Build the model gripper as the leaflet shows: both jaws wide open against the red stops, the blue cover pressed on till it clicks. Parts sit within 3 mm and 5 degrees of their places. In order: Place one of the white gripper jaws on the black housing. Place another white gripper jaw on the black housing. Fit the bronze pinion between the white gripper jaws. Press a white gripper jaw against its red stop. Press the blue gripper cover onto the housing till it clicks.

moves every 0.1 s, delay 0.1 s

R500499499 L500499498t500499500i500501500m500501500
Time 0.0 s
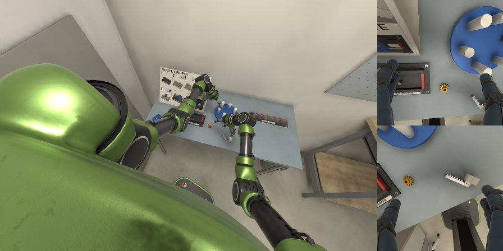C562 R565696350499599511575508434126t500425646i512574647m488574647e562648246 L547695401511599505593492464126t500575645i512426647m488426647e489632326

L491500497503501499500t500491500i500509500m500509500
L478501493507503498500t500488500i500512500m500512500
L461502490512506496500t500489500i500511500m500511500
L448501487516508495500t500489500i500511500m500511500
L439500485518509493500t500489500i500511500m500511500
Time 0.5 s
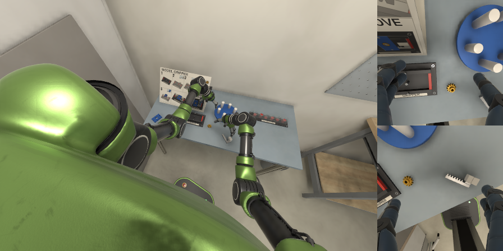C562 R565696350499599511575508434126t500425646i512574647m488574647e562648246 L538696399514598513591492460107t500563646i512439647m488439647e484638320

L436499484519510493500t500489500i500511500m500511500
L435499484519510492500t500489500i500511500m500511500
L435500485519511491500t500489500i500511500m500511500
L434501485519511490500t500489500i500511500m500511500
L433501485518511490500t500489500i500511500m500511500
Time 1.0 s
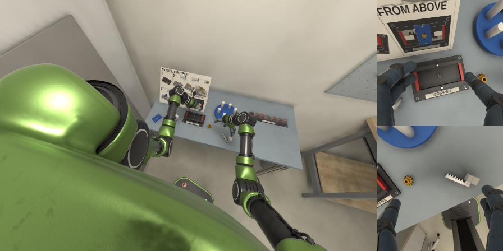C562 R565696350499599511575508434126t500425646i512574647m488574647e563648247 L511695394530588537583495444074t500546646i512455647m488455647e468651300

L432502484518510490500t500496500i500503500m500503500
L432503485517510489500t500484497i500512498m500512498
L436509486516510489500t500496499i500503499m500503499
L442516487514510490500t500485497i500513498m500513498
L456523490512508491500t500504501i500498501m500498501
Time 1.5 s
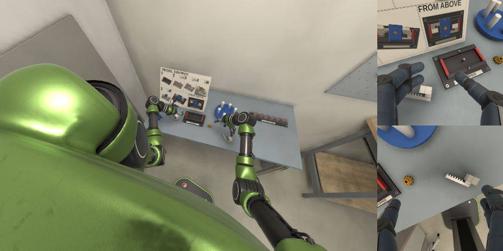C562 R565696350499599511575508434126t500425646i512574647m488574647e563648247 L483697389550570551573498431048t500532644i512467646m488467646e460654288

L472527493508506494500t500505501
L487522496505503496500i500495501m500495501
L496513498
hold
hold
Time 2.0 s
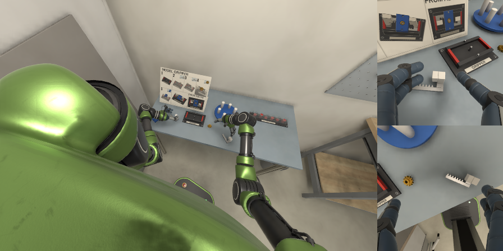C562 R565696350499599511575508434126t500425646i512574647m488574647e563647247 L473706387559560554568500427053t500536645i512465647m488465647e456654289

hold
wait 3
L500498498
hold
hold
hold
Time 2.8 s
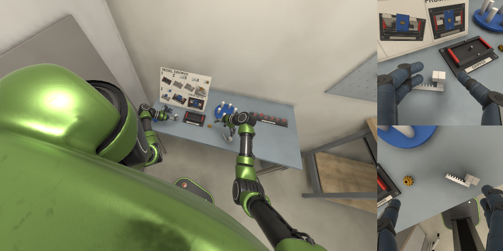C562 R565696350499599511575508434126t500425646i512574647m488574647e563648247 L473706387559560554568500427054t500536645i512465647m488465647e456654289

L501501499
L503509501
L506519504
L507528506
L508531507
L507527505
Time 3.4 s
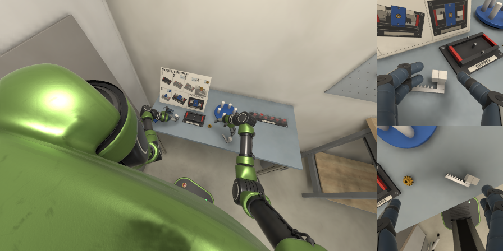C562 R565696350500599511575508434126t500425646i512574647m488574647e563648247 L475713389559560554568500427054t500536645i512465647m488465647e455653292

L506520503
L503511500
hold
hold
hold
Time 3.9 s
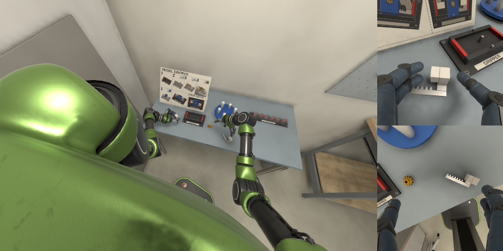C562 R565696350500599511575508434126t500425646i512574647m488574647e563648247 L477720390559560554568500427054t500536645i512465647m488465647e455652296

Lt500496500i500504500m500504500
Lt500495500i500505500m500505500
Lt500495500i500505500m500505500
Lt500495500i500505500m500505500
Lt500495500i500505500m500505500
Lt500495500i500505500m500505500
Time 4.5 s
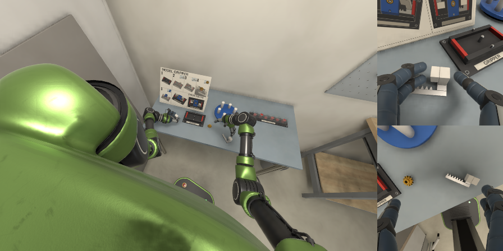C562 R565696350500599511575508434126t500425646i512574647m488574647e563648247 L477720390559560554568500427042t500530645i512471647m488471647e455652296

Lt500495500i500505500m500505500
Lt500495500i500505500m500505500
Lt500495500i500505500m500505500
Lt500495500i500505500m500505500
Lt500495500i500505500m500505500
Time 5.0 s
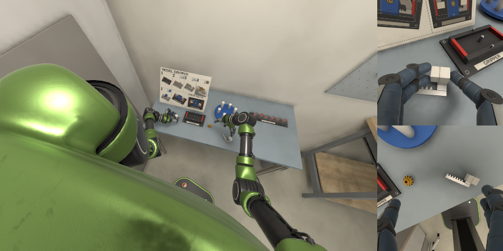C562 R565696350500599511575508434126t500425646i512574647m488574647e563648247 L477720390559560554568500427027t500522646i512478647m488478647e455652296

Lt500497499i500503499m500503499
Lt500489496i500508497m500509497
Lt500481492i500514495m500514495
L500498499t500479491i500516494m500516494
L500492499i500517494m500517494
L500485499
L501476499
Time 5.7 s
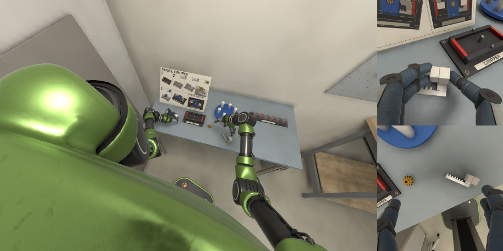C562 R565696350500599511575508434126t500425646i512574647m488574647e563647247 L477719390559560554568500427023t500520644i512480646m488479647e455652296

L501471499
L501478499
L500488498
hold
hold
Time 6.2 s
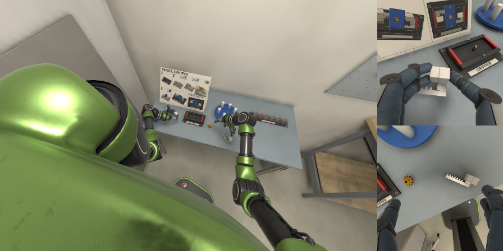C562 R565696350499599511575508434126t500425646i512574647m488574647e563648247 L477711390559560554568500427023t500520644i512480646m488480647e456653293

hold
R505499495503497498500 L505485499500498500500
R511499492506493495500 L513472498500495500500
R518499488509489492500 L531468496501490501500
R522499485511487490500 L549475493501485501500
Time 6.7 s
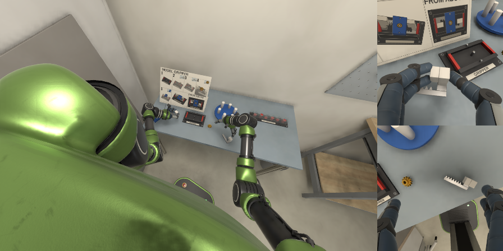C562 R567696349502599515578508438126t500425646i512574647m488574647e563648245 L479705390557561556570500429023t500520644i512480646m488480647e457654290

R524500484512485490500 L564485492501481500500
R525501484513484490500 L570491492501479499500
R525500485514484491500 L572496493501478499500
R525500485515484492500 L571499493500478500500
R524500484515484493500 L567504493501479500500
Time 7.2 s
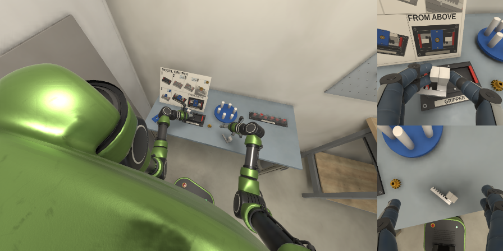C561 R578696343511593535591505458126t500425646i512574647m488574647e563652235 L506700389537561570588501452023t500520644i512480646m488480647e463656273

R525501484515484493500 L559510493501481499500
R525500485515484493500 L543518495501486499500
R526501485516484494500 L526523496501491499500
R525501485516484495500 L511519498500495500500
R525501485516484496500
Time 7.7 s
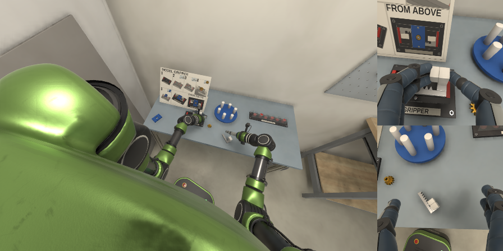C561 R589696338508581558598503483126t500425646i512574647m488574647e563654226 L525707387520561577596501474023t500520644i512480646m488480647e463656270

R525501485516484497500
R525500486516484498500 L500500499
R522500487514485499500
R519499489512488500500
R512500493508492500500
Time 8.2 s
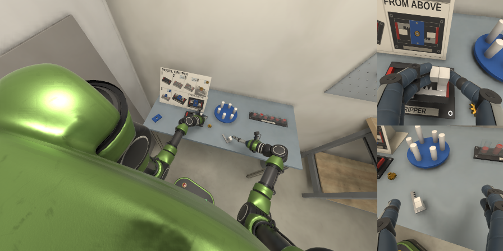C561 R599696332495566575600501507126t500425646i512574647m488574647e566655223 L526708387519561577597501475023t500520644i512480646m488480647e464656271

hold
hold
R499499499
hold
hold
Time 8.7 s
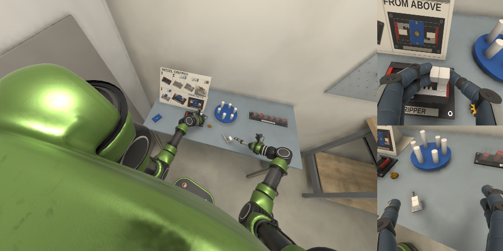C562 R601696331491561578599500512126t500425646i512574647m488574647e568654224 L526708387519561577597501475023t500520644i512480646m488480647e464656271

hold
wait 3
L499505501501500500500
L499510502502499500500
L499514502t500482493m500518493
L499514501
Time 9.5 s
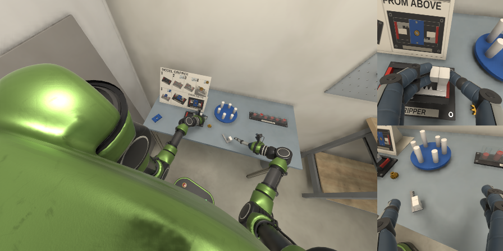C561 R601696331491562578599500512126t500425646i512574647m488574647e568654224 L526710387519560578597501475023t500520644i512480646m488480647e464656272

L499512499
L500510499
L501506497
L501502497
L501500496
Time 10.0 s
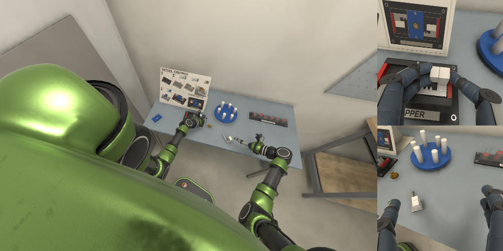C562 R601696331491562578599500512126t500425646i512574647m488574647e568654224 L526715388519560578597502476023t500520644i512480646m488480646e465656273

L501500497
hold
hold
R488504500500495500500t500504500i500496500m500496500 Lt500486495i500513495m500514495
R475510502501490500500t500512500i500488500m500488500 Lt500495499i500505499m500505499
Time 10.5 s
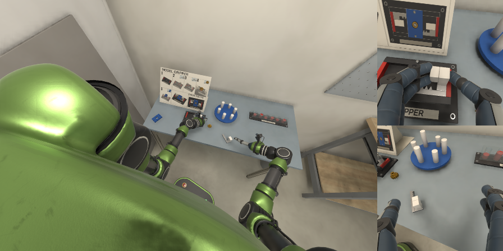C562 R601696331491562578599500512126t500425646i512574647m488574647e568654224 L527715387519559578597502476023t500520644i512480646m488479646e465656272

R462515504501485500500 Lt500501500i500499500m500499500
R458518505501484500500t500511499i500489499m500489499 L500498498t500502500i500498500m500498500
R464520505501486500500t500511499i500489499m500489499 L500492498t500503500i500497500m500497500
R475521503501489501500t500511500i500489500m500489500 L500483498t500504500i500497500m500497500
R486515501t500512500i500488500m500488500 L499473496500502500500t500508501i500493500m500493500
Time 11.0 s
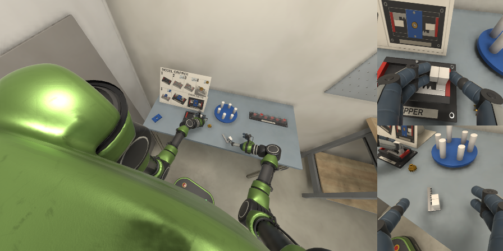C562 R586704333475561576595500531096t500443645i512556646m488556646e568654226 L527714387519560578597501476029t500523645i512476647m488476647e464656272

Rt500513500i500487500m500487500 L498467492500505500500m500495500
R498502499500499500500t500512500i500488500m500488500 L495470484501511499500
Rt500512500i500488500m500488500 L493476476501516499500t500503500
Rt500512500i500488500m500488500 L493484473501517498500
Rt500503500i500498500m500498500 L494487477501515498500
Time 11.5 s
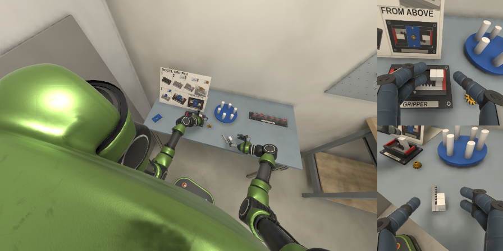C561 R583707334472560575594500535061t500461645i512538647m488538647e569653228 L525703381530559575593501463043t500530646i512470647m488470647e462656267

R500499499t500514498i500490499m500490499 L497492485500510499500
Rt500505500i500495500m500495500
Rt500512497i500490498m500490498 L500498497500502500500
Rt500499501i500499501m500499501
hold
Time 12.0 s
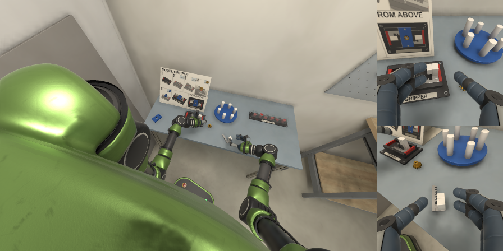C561 R583707334472560575594500535037t500473644i512528646m488528646e569653228 L525700376539559571588500452044t500531645i512470647m488470647e461656263

R499501499i500502501m500502501
R498509502
R497519505t500499500
R496528508
R496530509
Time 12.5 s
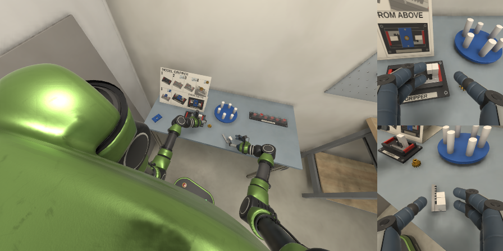C561 R583711335472560575594500535042t500470646i512529647m488529647e569653230 L525700376539558571588500452044t500531645i512470647m488470647e461656263

R496526507
R497519505
R498511502
hold
hold
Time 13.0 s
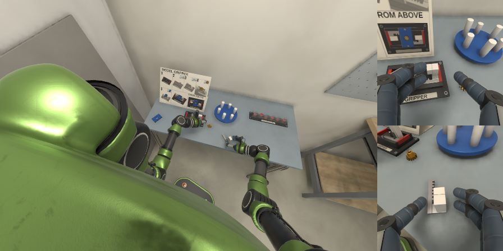C562 R582720338472560575594500535042t500470646i512529647m488529647e572651235 L524700376539558571588500452044t500531645i512470647m488470647e461656263

hold
Rt500504500i500496500m500496500
Rt500505500i500495500m500495500
Rt500505500i500495500m500495500
Rt500505500i500495500m500495500
Rt500505500i500495500m500495500
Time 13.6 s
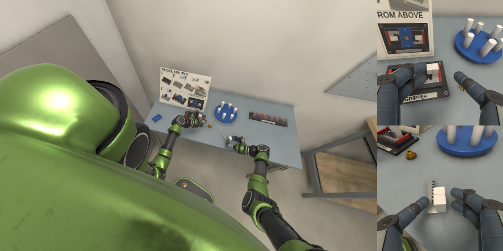C562 R582720338472560575594500535033t500474645i512525647m488525647e572651236 L524700376539558571588500452044t500531645i512470647m488470647e461656263

Rt500505500i500495500m500495500
Rt500505500i500495500m500495500
Rt500505500i500495500m500495500
Rt500505500i500495500m500495500
Rt500505500i500495500m500495500
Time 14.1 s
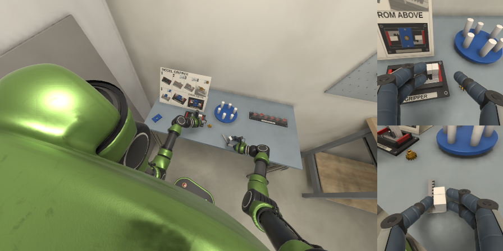C561 R582720338472560575594500535018t500482645i512517647m488517647e572651236 L524700376539558571588500452044t500531645i512470647m488470647e461656263

Rt500505500i500495500m500495500
Rt500504499i500497499m500497499
Rt500512494i500491496m500491496
Rt500519490i500485493m500485493
R499498499t500520490i500484493m500484493
R499491499i500483493m500483493
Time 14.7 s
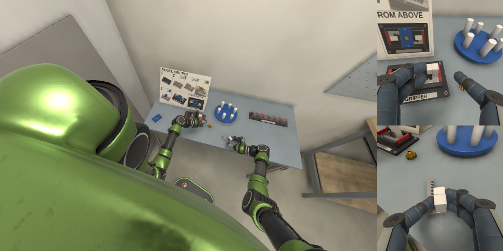C562 R582720338472560575594500535012t500486644i512515646m488515646e572651236 L524700376539558571588500452044t500531645i512470647m488470647e461656263

R499482499
R500469500
R500458500
R500447499
R499442499
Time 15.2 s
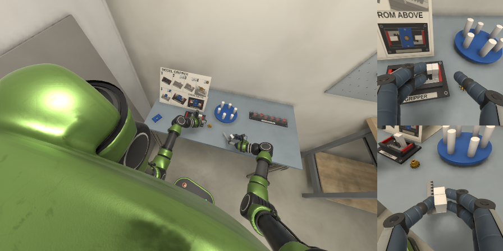C562 R582709338472560575594500535012t500486644i512515646m488515646e570652232 L524700376539558571588500452044t500531645i512470647m488470647e461656263

R500444499
R499452499
R500469499
hold
hold
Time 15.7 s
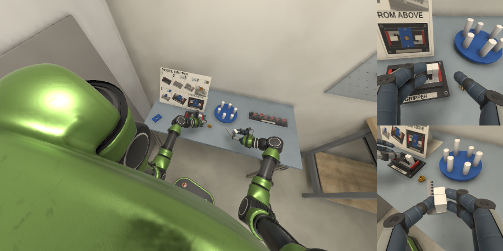C561 R582689338472560575594500535012t500486644i512515646m488515646e568653229 L525700376539558571588500452044t500531645i512470647m488470647e461656263

hold
hold
B501502503
B505506512
R499499500 B511513526
B516520540
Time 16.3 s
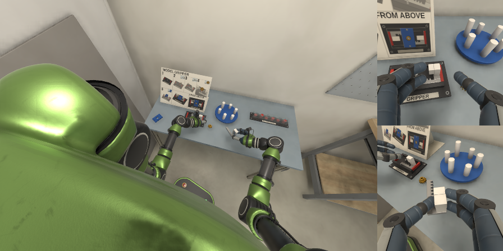C561 R581689338472560575594500535012t500486644i512515646m488515646e568653230 L524700376539558571588500452044t500531645i512470647m488470647e460656264

L498502504 B520527552
B524532563
B527537571
B529540576
B530541578
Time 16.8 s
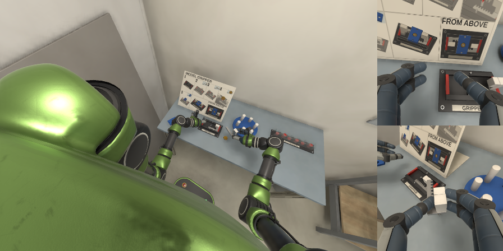C561 R581689338471560575594500535012t500486644i512515646m488515646e568653229 L524700376539559571588500452044t500531645i512470647m488470647e460656263

B529540578
B528538575
B526536569
B523531561
B519526551
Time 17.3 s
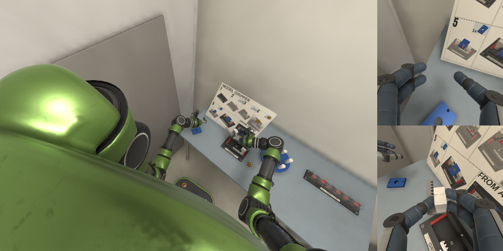C562 R582689337472560575594500535012t500486644i512515646m488515646e568653228 L524700375539559571588500452044t500531645i512470647m488470647e461656262

B515519539
B510512524
B505505510
hold
hold
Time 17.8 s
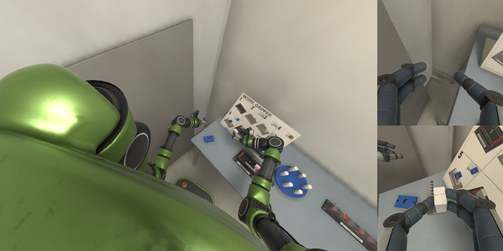C562 R582689337472560574594500535012t500486644i512515646m488515646e569653227 L525700375539559571588500452044t500531645i512470647m488470647e462656261

hold
hold
Rt500518492
hold
hold
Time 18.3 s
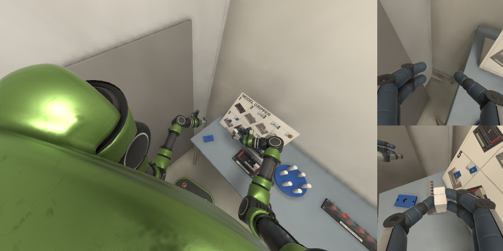C561 R582689338472560575594500535012t500486644i512515646m488515646e568653229 L525700376539558571588500452044t500531645i512470647m488470647e461656263

hold
hold
R501500498500495499500
R501502499500490498500
R502505503499484496500
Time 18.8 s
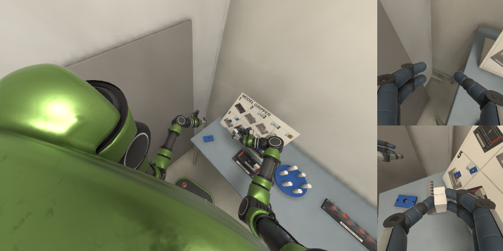C561 R582689338471560574593500536012t500486644i512515646m488515646e568653230 L524700376539558571588500452044t500531645i512470647m488470647e461656263

R500508507498482493500
R498509514497481489500
R496510518497482486500
R494511522497484483500
R492511523498485481500
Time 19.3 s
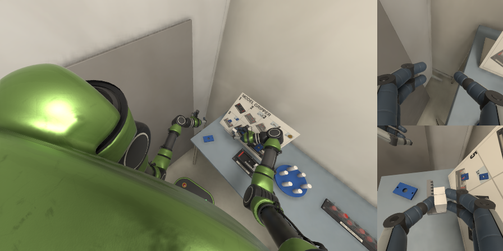C562 R581693342461566564580491559012t500486644i512515646m488515646e574648241 L524700376539558571588500452044t500531645i512470647m488470647e461656263

R492511524499486481500
R492510523500485481500
R493509520501484482500
R493508517502483483500
R495506512502482485500
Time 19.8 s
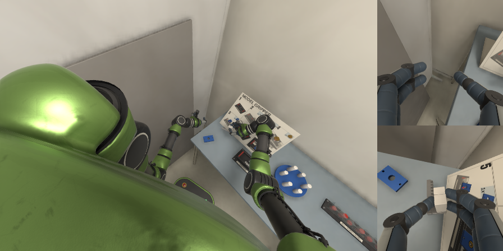C562 R578698352467577554560473575012t500486644i512515646m488515646e575642255 L525700376539558571588500452044t500531645i512470647m488470647e461656263

R496505508502480488500
R498503502502479491500
R499501499502478493500 L500499499
R500500495502477495500t500517493i500482492m500482492
R501499493502476496500
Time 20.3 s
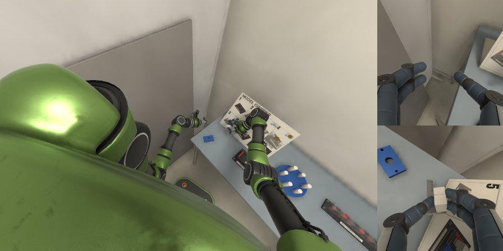C562 R577701355465581547529462588012t500486644i512515646m488515646e574636263 L525700376539558571588500452044t500531645i512470647m488470647e461656263

R502498491501476497500
R503498489500477498500
R503497488499477499500
R503497488499476499500
R503497487499476499500
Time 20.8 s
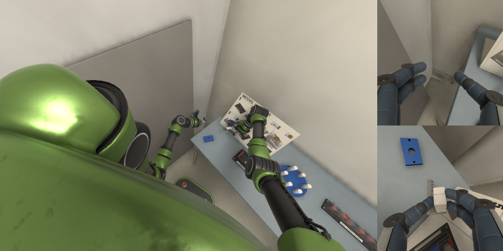C562 R578701351454582534495460591012t500485645i512514646m488515646e575632268 L525700376539558571588500452044t500531645i512470647m488470647e461656263

R503496487499476500500
R504496485498476500500
R504495485498476500500
R504496484497477500500
R504496486497478500500
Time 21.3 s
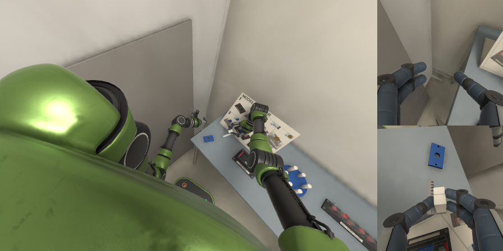C562 R579700345445582513463462585012t500485645i512514646m488515646e576627273 L524700376539558571588500452044t500531645i512470647m488470647e461656263

R503497489498484500500
R502498494
hold
hold
hold
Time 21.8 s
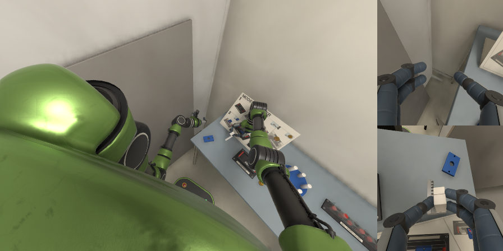C562 R580699342444583499446464576012t500485645i512514646m488514646e577624275 L524700376539558571588500452044t500531645i512470647m488470647e461656263

hold
hold
R499499498
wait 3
R502497493499492500500
R504496488498484500500
R505496485496478499500
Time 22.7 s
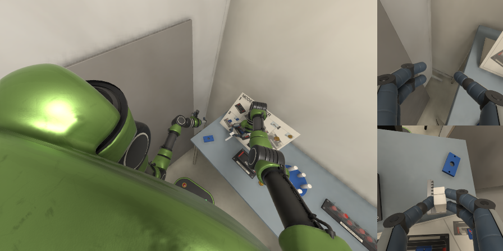C562 R580699341444583498445464575012t500485645i512514646m488514646e576624275 L524700376539558571588500452044t500531645i512470647m488470647e461656263

R505496484496477499500
R505496484495477499500
R505496483495477499500
R505496483495477499500
R505496482495476498500
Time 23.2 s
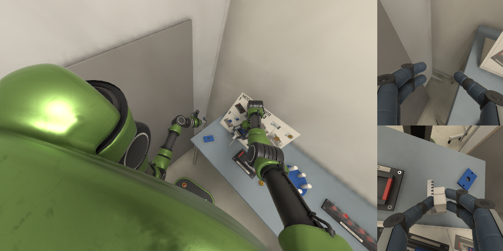C562 R583698334449582475422468555012t500485645i512514646m488514646e575622278 L525700376539558571588500452044t500531645i512470647m488470647e461656263

R506496482494476498500
R507496482494477497500
R507497482493477497500
R507498482493477496500
R507498482493478496500
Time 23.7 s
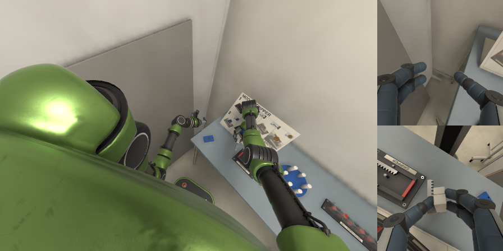C562 R586696327464580452407475527012t500485645i512514646m488514646e571625276 L525700376539558571588500452044t500531645i512470647m488470647e461656263

R508498483493478496500
R508499482493478495500
R509500483492478494500
R509502482492478493500
R509503483492478493500
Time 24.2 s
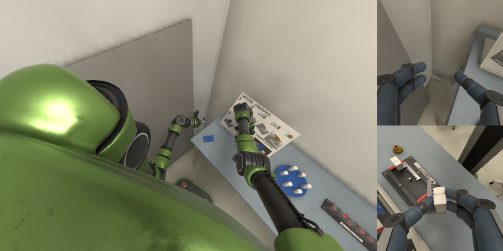C562 R590696319489576436402482497012t500485645i512514646m488514646e565631271 L525700376539558571588500452044t500531645i512470647m488470647e461656263

R510504483493478493500
R510506483493479492500
R510510483493479491500
R510514484493479491500
R509518486494479492500
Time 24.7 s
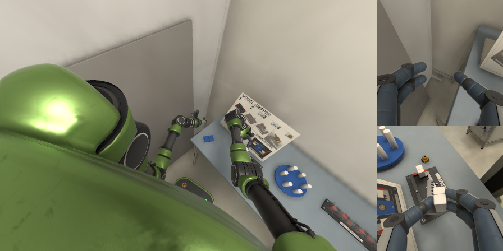C562 R595698313519567429406491467012t500485645i512514646m488514646e560639263 L525700376539558571588500452044t500531645i512470647m488470647e461656263

R507522488496481493500
R505524492498484495500
R503523494499487497500
R501516497
R500508498500496499500
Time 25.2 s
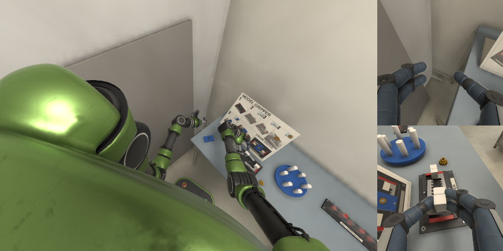C562 R599707309544560433418497443012t500485645i512514646m488514646e557644254 L525700376539558571588500452044t500531645i512470647m488470647e461656263

hold
hold
hold
R501504498500499500500
R501509498501497499500
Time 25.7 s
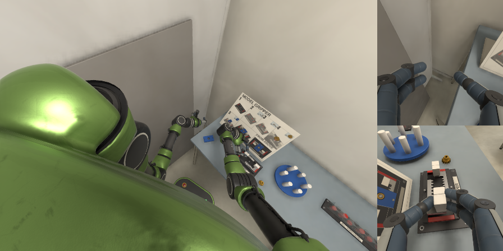C562 R599709308547559435420498440012t500485645i512514646m488514646e556645254 L525700376539558571588500452044t500531645i512470647m488470647e461656263

R501513498
R500513498
R500511499
R500509499
R500506501
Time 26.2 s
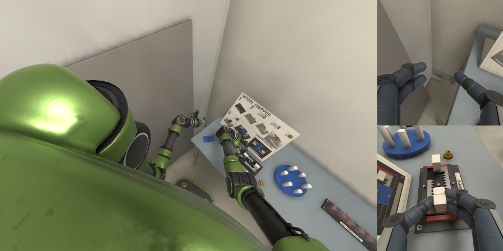C562 R599715308549559436421499438012t500485645i512514646m488514646e556644255 L525700376539558571588500452044t500531645i512470647m488470647e461656263

R500503502
R500500503
R500500501
hold
hold
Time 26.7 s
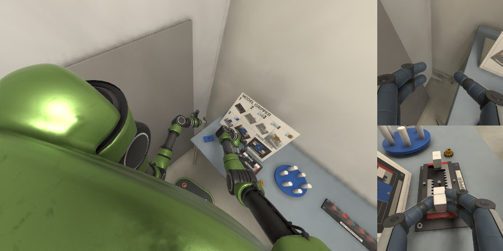C561 R599716309549559436421499438012t500485645i512514646m488514646e556643257 L525700376539558571588500452044t500531645i512470647m488470647e461656263

Rt500513495i500487495m500487495
Rt500505498i500495498m500495498
Rt500499500i500501500m500501500
Rt500498500i500502500m500502500
Rt500497500i500503500m500503500
Rt500496500i500503500m500503500
Rt500488500i500512500m500512500
R500499499t500489500
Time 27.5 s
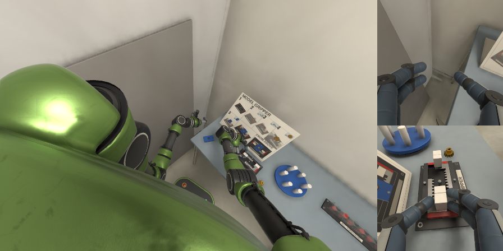C562 R599716309549559436421499438019t500482645i512518647m488518647e556642257 L525700376539558571588500452044t500531645i512470647m488470647e461656263

Rt500491500i500508500m500508500
hold
hold
hold
R500498499
R500491498
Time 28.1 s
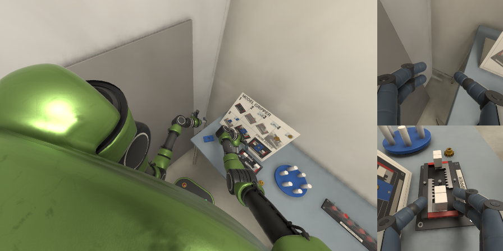C562 R599716309549559436421499438041t500470645i512528647m488528647e556642257 L525700376539558571588500452044t500531645i512470647m488470647e461656263

R500483498
R501471497501501501500
R502462496503503502500
R506461491507507504500
R510466484511510507500
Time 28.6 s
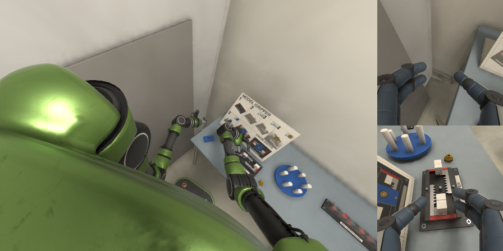C562 R599708309548561437421499439041t500470645i512529647m488529647e556646252 L525700376539558571588500452044t500531645i512470647m488470647e461656263

R514476478514513508500
R515485474515513508500
R517492471516514507500
R518497466516513506500
R521500460517513506500
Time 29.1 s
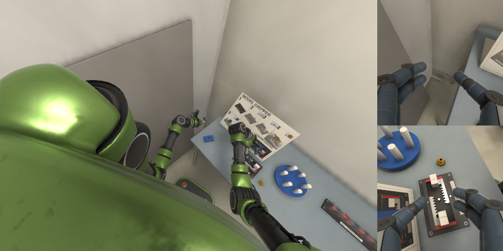C562 R604698301530577444411500454041t500470645i512529647m488529647e559651238 L525700376539558571588500452044t500531645i512470647m488470647e461656263

R523503455517513505500
R524505452517513505500
R524506451517513505500
R521507454517512505500
R519508458518512505500
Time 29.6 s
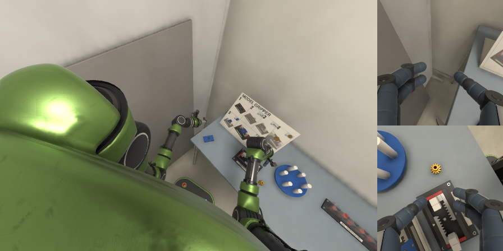C561 R613700283513592462404502472041t500470645i512529647m488529647e559656219 L525700376539558571588500452044t500531645i512470647m488470647e461656263

R516510463518512504500
R515512467518512504500
R512515471517511503500
R509519476516510502500
R506522483512508501500
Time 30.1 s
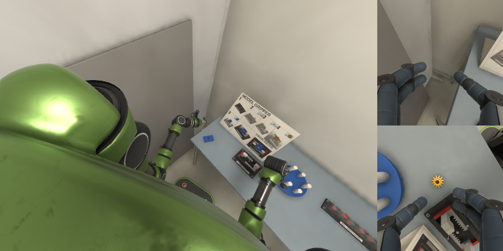C561 R621705268501599487400500490041t500470645i512529647m488529647e552656204 L525700376539558571588500452044t500531645i512470647m488470647e461656264

R503523489509507500500
R502517495
R500509498503502499500
hold
hold
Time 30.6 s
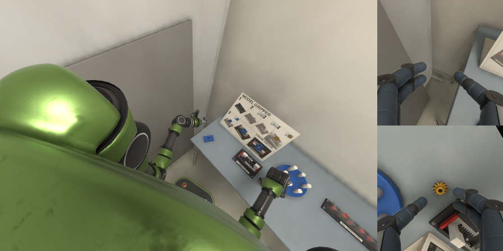C561 R623713264500600500400500500041t500470645i512529647m488529647e547656200 L525700376539558571588500452044t500531645i512470647m488470647e461656264

hold
R499508499
R499516500
R498523500
R498524500
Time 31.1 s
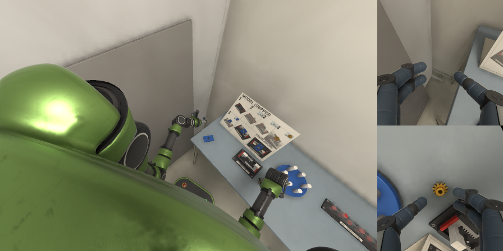C561 R622716264500600500400500499041t500470645i512529647m488529647e547656199 L525700376539558571588500452044t500531645i512470647m488470647e461656264

R499521499
R499516499
R499509499
R499504499
hold
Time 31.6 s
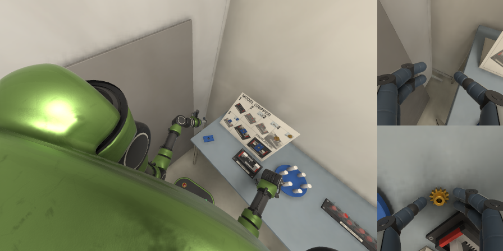C561 R622724264500600500400500499041t500470645i512529647m488529647e548656200 L525700376539558571588500452044t500531645i512470647m488470647e461656264

hold
Rt500503500i500496500m500496500
Rt500504500i500495500m500495500
Rt500504500i500495500m500495500
Rt500504500i500495500m500495500
Rt500504500i500495500m500495500
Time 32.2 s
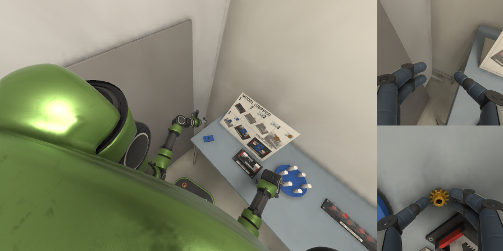C561 R622724264500600500400500499033t500474645i512524647m488524647e548656200 L525700376539558571588500452044t500531645i512470647m488470647e461656264

Rt500504500i500495500m500495500
Rt500504500i500495500m500495500
Rt500504500i500495500m500495500
Rt500504500i500495500m500495500
Rt500504500i500495500m500495500
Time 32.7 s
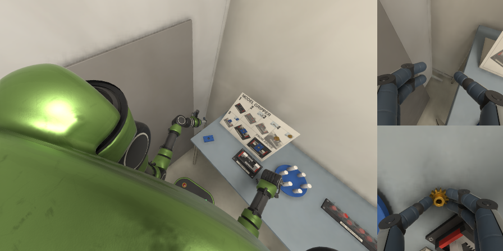C561 R622724264500600500400500499020t500480645i512517647m488517647e548656200 L525700376539558571588500452044t500531645i512470647m488470647e461656264

Rt500504500i500495500m500495500
Rt500504500i500495500m500495500
Rt500499500i500495500m500495500
Ri500494500m500494500
Rt500504498i500497498m500497498
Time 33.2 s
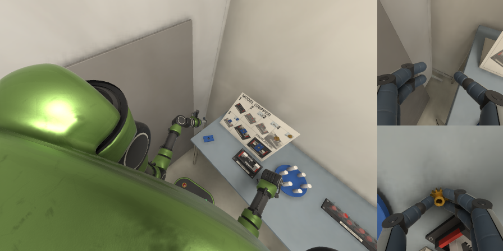C561 R622724264500600500400500499013t500481646i512512647m488512647e548656200 L525700376539558571588500452044t500531645i512470647m488470647e461656264

Rt500512496i500493496m500493496
Rt500518493i500489494m500489494
Rt500518493
R499499499
R500496499
R500492499
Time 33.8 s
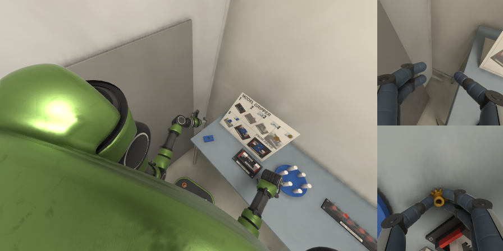C561 R622724264500600500400500500012t500482645i512512647m488512647e548656200 L525700376539558571588500452044t500531645i512470647m488470647e461656264

R500486499
R499482499
R499479499
R500479500
R500485500
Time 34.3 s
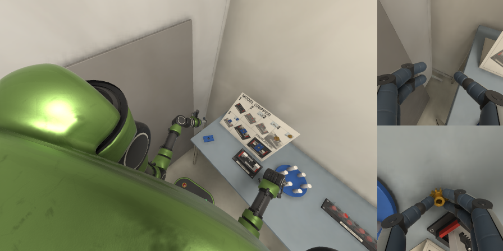C561 R622718264500600501400500500012t500482645i512512647m488512647e547656199 L525700376539558571588500452044t500531645i512470647m488470647e461656264

R500492500
hold
hold
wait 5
R497487503500498500500
R493475507500495500500
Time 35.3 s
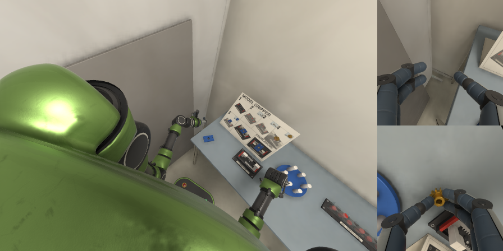C561 R622715264500600500400500499012t500482645i512512647m488512647e547656199 L525700376539558571588500452044t500531645i512470647m488470647e461656264

R486464518500489501500
R479463528500485501500
R474468540499482500500
R472476548499481499500
R475490553499481499500
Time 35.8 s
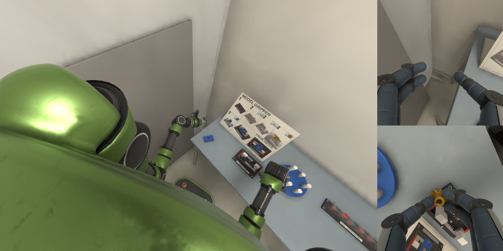C561 R616702273500600500401500484012t500482645i512512647m488512647e549656200 L525700376539558571588500452044t500531645i512470647m488470647e461656264

R479503555499483500500
R486520548500485502500
R491530537500488503500
R496534522501491503500
R498530511501494502500
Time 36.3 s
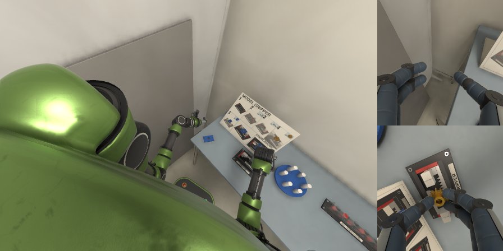C562 R608705294500600498408499460012t500482645i512512647m488512647e556656210 L525700376539558571588500452044t500531645i512470647m488470647e461656263

R500520503
R500509500501499501500
R500502499
hold
hold
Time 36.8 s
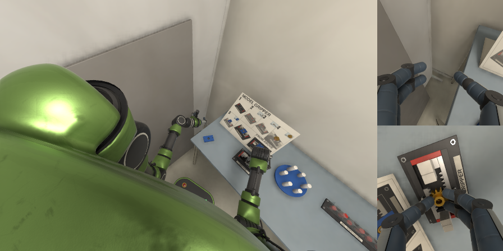C561 R607713298498600498411497455012t500482645i512512647m488512647e557656212 L525700376539558571588500452044t500531645i512470647m488470647e461656263

R500501499
R500503500
R500506500
R500507500
R500507499
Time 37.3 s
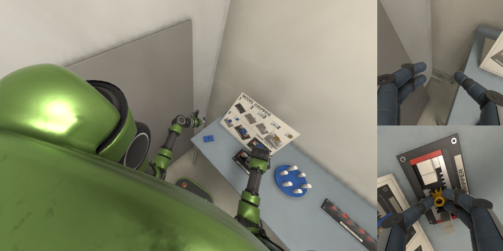C561 R608715298497600499411497455012t500482645i512512647m488512647e557656212 L525700376539558571588500452044t500531645i512470647m488470647e461656263

R500507499
R500507499
R500508499
R500507499
R499507498t500514494
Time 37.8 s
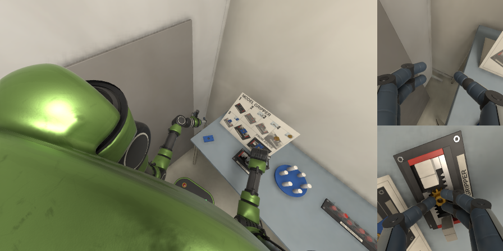C561 R608718298497600499411497455007t500485644i512509645m488509645e557656212 L525700376539558571588500452044t500531645i512470647m488470647e461656263

hold
hold
hold
hold
Rt500507497i500495498m500495498
Rt500499500i500499500m500499500
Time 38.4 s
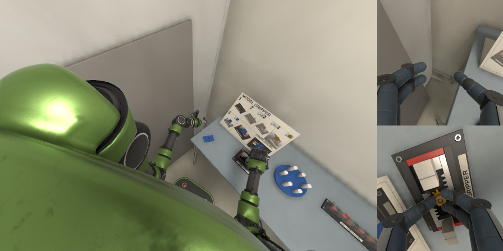C561 R608719298498600499411498455006t500485644i512509645m488509645e557656212 L525700376539558571588500452044t500531645i512470647m488470647e461656263

Rt500498500i500502500m500501500
Rt500497500i500503500m500503500
Rt500497500i500504500m500504500
Rt500493501i500510500m500510500
Rt500491501m500510500
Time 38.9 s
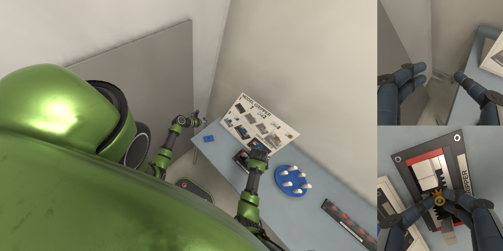C561 R608719298498600499411497455013t500482644i512513646m488512646e557656212 L525700376539558571588500452044t500531645i512470647m488470647e461656263

Rt500490502i500507501m500508501
Rt500490502
Rt500492502
Rt500493502i500501500
Rt500498502
R500498499t500502500i500498499m500497499
R500492499t500508498i500494498m500493498
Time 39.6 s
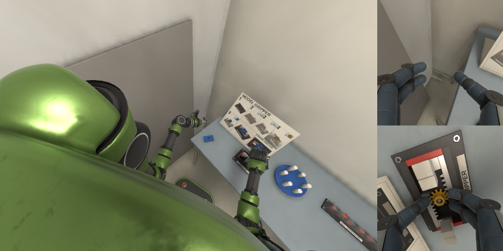C561 R608719298498600499411498455029t500475645i512521646m488521647e557656213 L525700376539558571588500452044t500531645i512470647m488470647e461656264

R500482499t500512496i500491497m500490497
R500471500t500500501i500503501m500503501
R499472499t500496502
R499481499m500507502
Ri500503501
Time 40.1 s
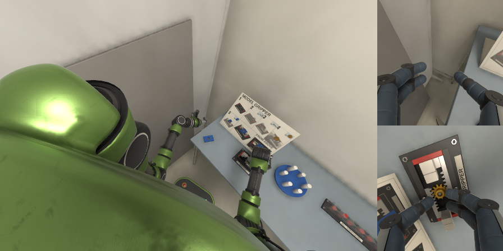C561 R608712298498600499411497455022t500480645i512519646m488519646e557656212 L525700376539558571588500452044t500531645i512470647m488470647e461656263

hold
hold
hold
R495487502500501500500t500492500i500508500m500508500 L493490495500501500500
R489475506500502500500t500483500i500516500m500517500 L485484491500502500500
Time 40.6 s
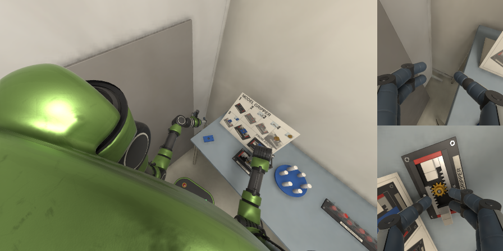C561 R608710298497600499411497455027t500478645i512522647m488521647e557656212 L525700376539558571588500452044t500531645i512470647m488470647e461656263

R476470515501504499500t500476500i500524500m500524500 L471491483501503499500
R463476524501505499500t500473500i500527500m500527500 L461507477501504497500
R451486532500506500500 L453522471502504495500
R446495536500506500500 L450526470503503493500
R444501537500506500500 L447525470504500492500
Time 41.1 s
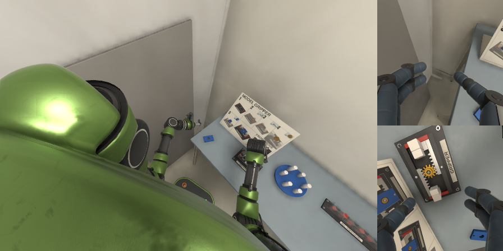C561 R597701305498600499408498460086t500448646i512551647m488550647e558656217 L513700369544557570585498448044t500531645i512470647m488470647e461655255

R444504537500507500500 L445520471504497492500
R445505537500507500500 L443512470504493493500
R445505537500507500500 L444502469503491495500
R445505536501506500500 L448489467502490499500
R444505536501506500500 L453478465501490503500
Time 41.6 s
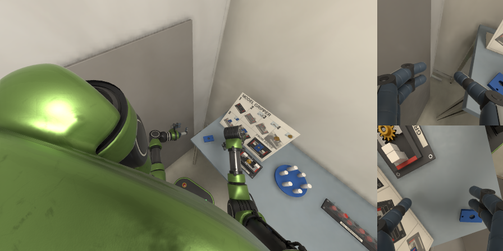C561 R573702322499600499405499470093t500444646i512554647m488554647e556654231 L489707356546547575587491452044t500531645i512470647m488470647e470653245

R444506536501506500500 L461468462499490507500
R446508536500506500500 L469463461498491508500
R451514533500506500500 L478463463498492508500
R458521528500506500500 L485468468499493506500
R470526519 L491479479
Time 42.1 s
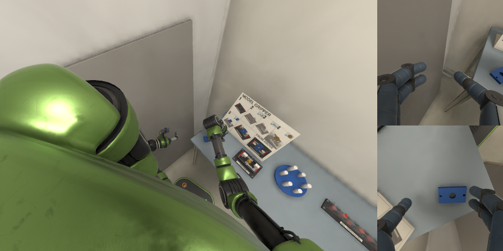C561 R550706338500600500402500479093t500444646i512554647m488554647e548647250 L472695341532550580593497464044t500531645i512470647m488470647e488647235

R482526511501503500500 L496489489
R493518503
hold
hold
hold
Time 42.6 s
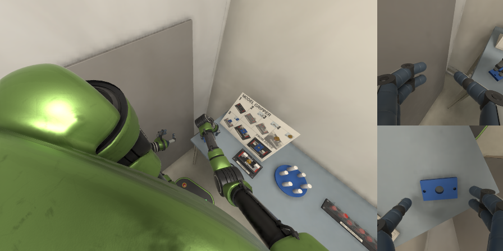C562 R541715343501600500401500483093t500444646i512554647m488554647e543641258 L470690336528552581595500468044t500531645i512470647m488470647e495644234

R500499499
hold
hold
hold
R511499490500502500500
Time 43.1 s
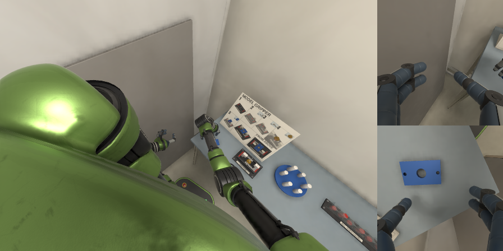C561 R541715344500600500401500483093t500444646i512554647m488554647e543641258 L470690336528552581595500468044t500531645i512470647m488470647e495644234

R521499481500503500500
R528503476500504500500
R526508478500504501500
R518517485
R508525492
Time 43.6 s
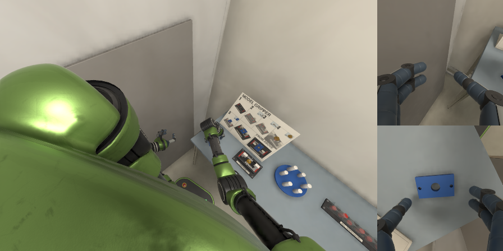C561 R550717337500600500401500488093t500444646i512554647m488554647e547646251 L470690336528552581595500468044t500531645i512470647m488470647e495644234

R502527497
R499523499
R499514500
hold
R500501499
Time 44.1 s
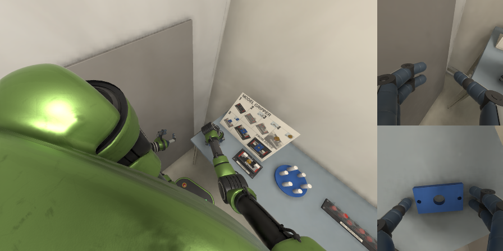C562 R551726335499600500401499488093t500444646i512554647m488554647e548645252 L470690336528552581595500468044t500531645i512470647m488470647e495644234

hold
hold
Rt500504500i500497500m500497500
Ri500496500m500496500
Rt500504500
Rt500504500i500496500m500496500
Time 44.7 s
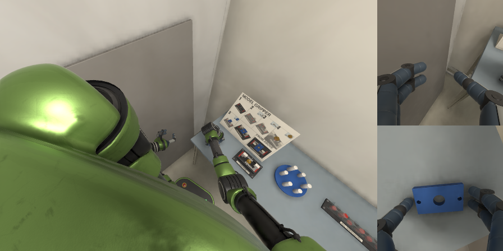C561 R551726336499600500401499488087t500447646i512552647m488552647e548645252 L470690336528552581595500468044t500531645i512470647m488470647e495644234

Rt500504500i500496500m500496500
Rt500504500i500495500m500495500
Rt500505500i500495500m500495500
Ri500495500m500495500
Rt500500499i500495500m500495500
Rt500499500i500495500m500495500
Rt500506500i500496500m500496500
Rt500519499i500490500m500489500
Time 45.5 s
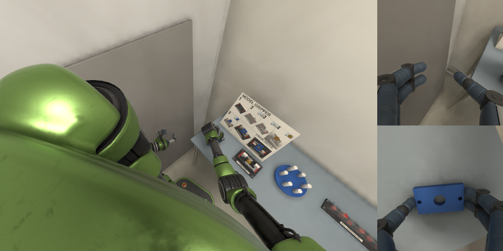C561 R551726336499600500401499488076t500451645i512545647m488545647e548645252 L470690336528552581595500468044t500531645i512470647m488470647e495644234

Rt500529495i500482498m500482498
Rt500530494i500479497m500478497
R500497499t500530494i500476497m500476497
R500494499t500529494i500475496m500475496
R500488499
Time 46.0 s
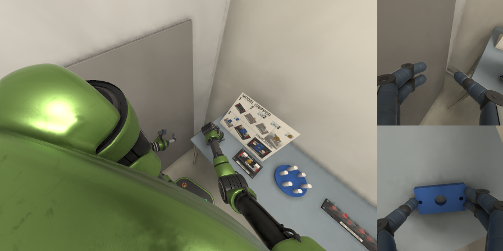C561 R551726336499600500401499488072t500456645i512545647m488545647e548645252 L470690336528552581595500468044t500531645i512470647m488470647e495644234

R500484499
R500480499
R500479499
R500481499
hold
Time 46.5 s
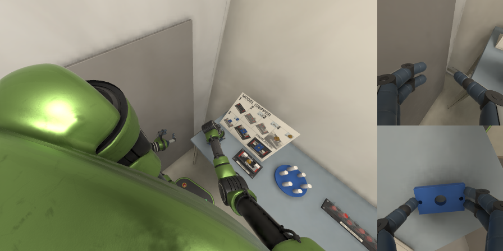C561 R551720336499600500401499488071t500456645i512545647m488545647e548646250 L470690336528552581595500468044t500531645i512470647m488470647e495644234

hold
hold
hold
R503486497500499499500
R508474493500497499500
R519468484501494498500
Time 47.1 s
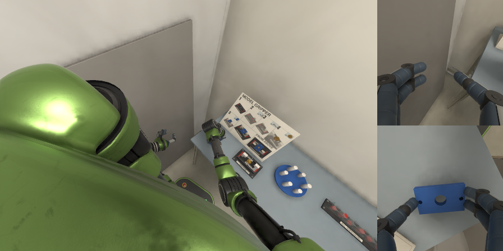C561 R551716335500600500401500488071t500456645i512545647m488545647e548647249 L470690336528552581595500468044t500531645i512470647m488470647e495644234

R531471474500490498500
R542478467500487497500
R549483464499485498500
R552488463498485499500
R554489464497484500500
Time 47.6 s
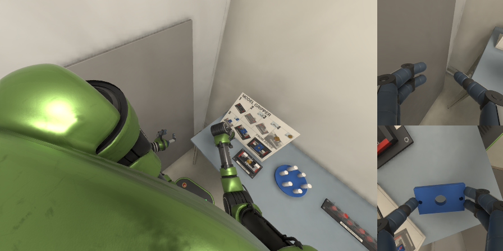C561 R565705325502600500404502473071t500456645i512545647m488545647e553653235 L470690336528552581595500468044t500531645i512470647m488470647e495644234

R554489466497484501500
R555489468498484501500
R556489468499484502500
R555491467500484502500
R553498466501485502500
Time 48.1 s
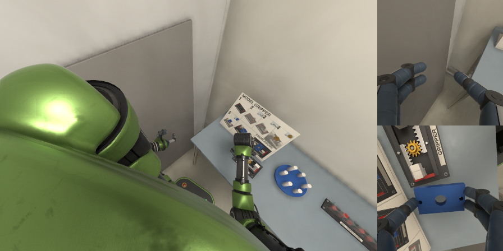C561 R588701311501600497413499451071t500456645i512545647m488545647e557656220 L470690336528552581595500468044t500531645i512470647m488470647e495644234

R548507466502487501500
R536523473502491501500
R522535483501495500500
R510539492
R503534496
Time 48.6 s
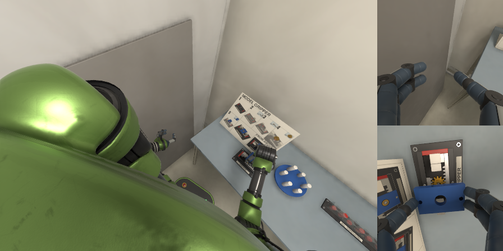C561 R607706299498600499423498437071t500456645i512545647m488545647e556656212 L470690336528552581595500468044t500531645i512470647m488470647e494644234

R500521498
hold
hold
hold
R499500500
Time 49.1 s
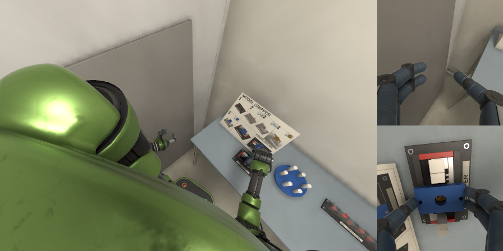C561 R608715298498600499423498436071t500456645i512545647m488545647e556656211 L470690336528552581595500468044t500531645i512470647m488470647e495644234

R499502501
R499503501
R499504500
R499504499
R499505499
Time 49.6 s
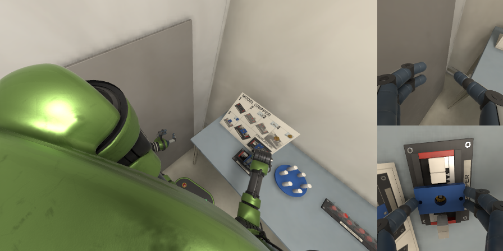C561 R608717299498600499423498436071t500456645i512545647m488545647e556656211 L470690336528552581595500468044t500531645i512470647m488470647e495644234

R500505499
R500505499
R500504499
R499504499
R499503499
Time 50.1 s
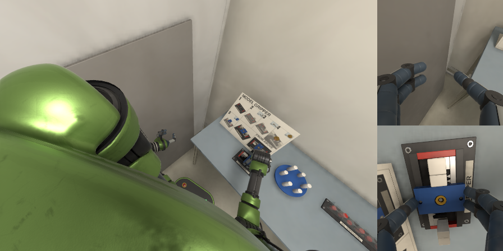C561 R608719299498600499423498436071t500456645i512545647m488545647e556656211 L470690336528552581595500468044t500531645i512470647m488470647e495644234

R499504499
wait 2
R499501499500500500500
R499499499
R499497499
R499496499
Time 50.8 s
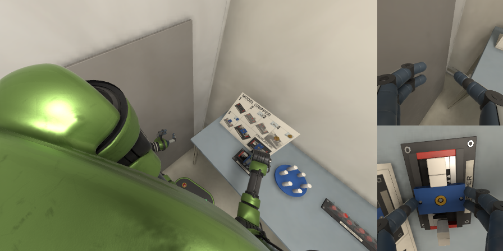C561 R608719299499600499423498437071t500456645i512545646m488545646e557656211 L470690336528552581595500468044t500531645i512470647m488470647e495644234

hold
hold
hold
Rt500515499i500487499m500487499
Rt500501500i500500501m500500501
Rt500499500i500502500m500502500
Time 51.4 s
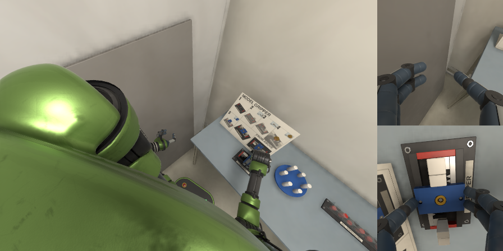C561 R608719298499600499423498437072t500455645i512545647m488545647e556656211 L470690336528552581595500468044t500531645i512470647m488470647e494644234

Rt500498500i500503500m500503500
Rt500497500i500503500m500503500
Rt500491500i500507500m500507500
R500500500t500488500i500509500m500509500
Rt500491500
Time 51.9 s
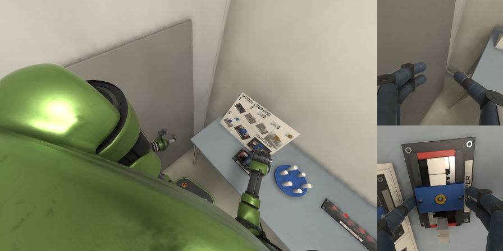C561 R608718299499600499423498436085t500449645i512551647m488551647e556656211 L470690336528552581595500468044t500531645i512470647m488470647e495644234

hold
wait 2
R499499499
R499495499
R499488499
R499478498
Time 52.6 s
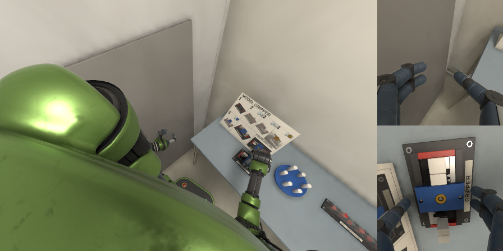C561 R608718299499600499423498437097t500442645i512556647m488556647e556656211 L470690336528552581595500468044t500531645i512470647m488470647e495644234

R498467497
R494458490
R488452480
R484453473
R483458471
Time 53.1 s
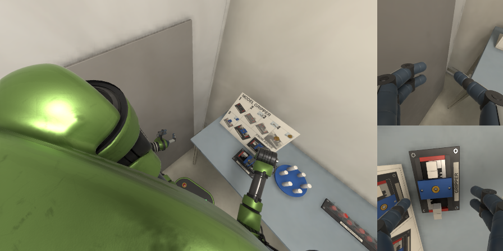C561 R606702294499600499423499437097t500442645i512557647m488557647e555656208 L470690336528552581595500468044t500531645i512470647m488470647e495644234

R487469477
R492483487
hold
hold
hold
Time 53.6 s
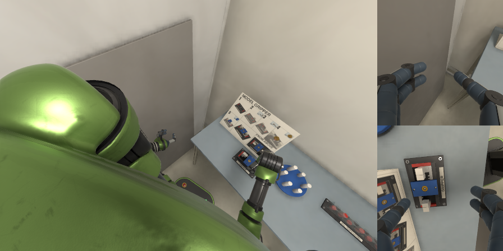C561 R602692288499600499423499437097t500442645i512557647m488557647e552656202 L470690336528552581595500468044t500531645i512470647m488470647e495644234

hold
hold
hold
hold
hold
hold
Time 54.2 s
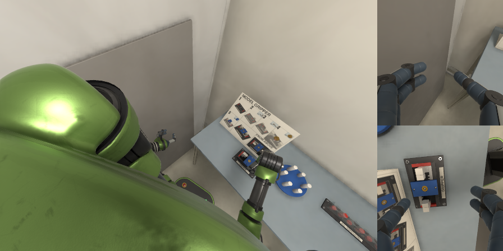C561 R602692288499600499423498437097t500442645i512557647m488557647e552656202 L470690336528552581595500468044t500531645i512470647m488470647e495644234

hold
hold
hold
hold
hold
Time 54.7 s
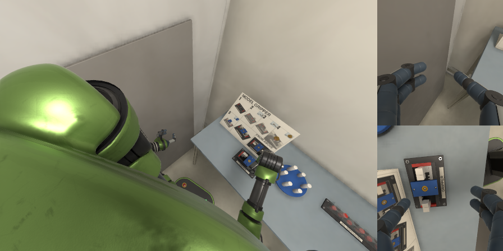C561 R602692288499600499423498437097t500442645i512557647m488557647e552656202 L470690336528552581595500468044t500531645i512470647m488470647e495644234

done
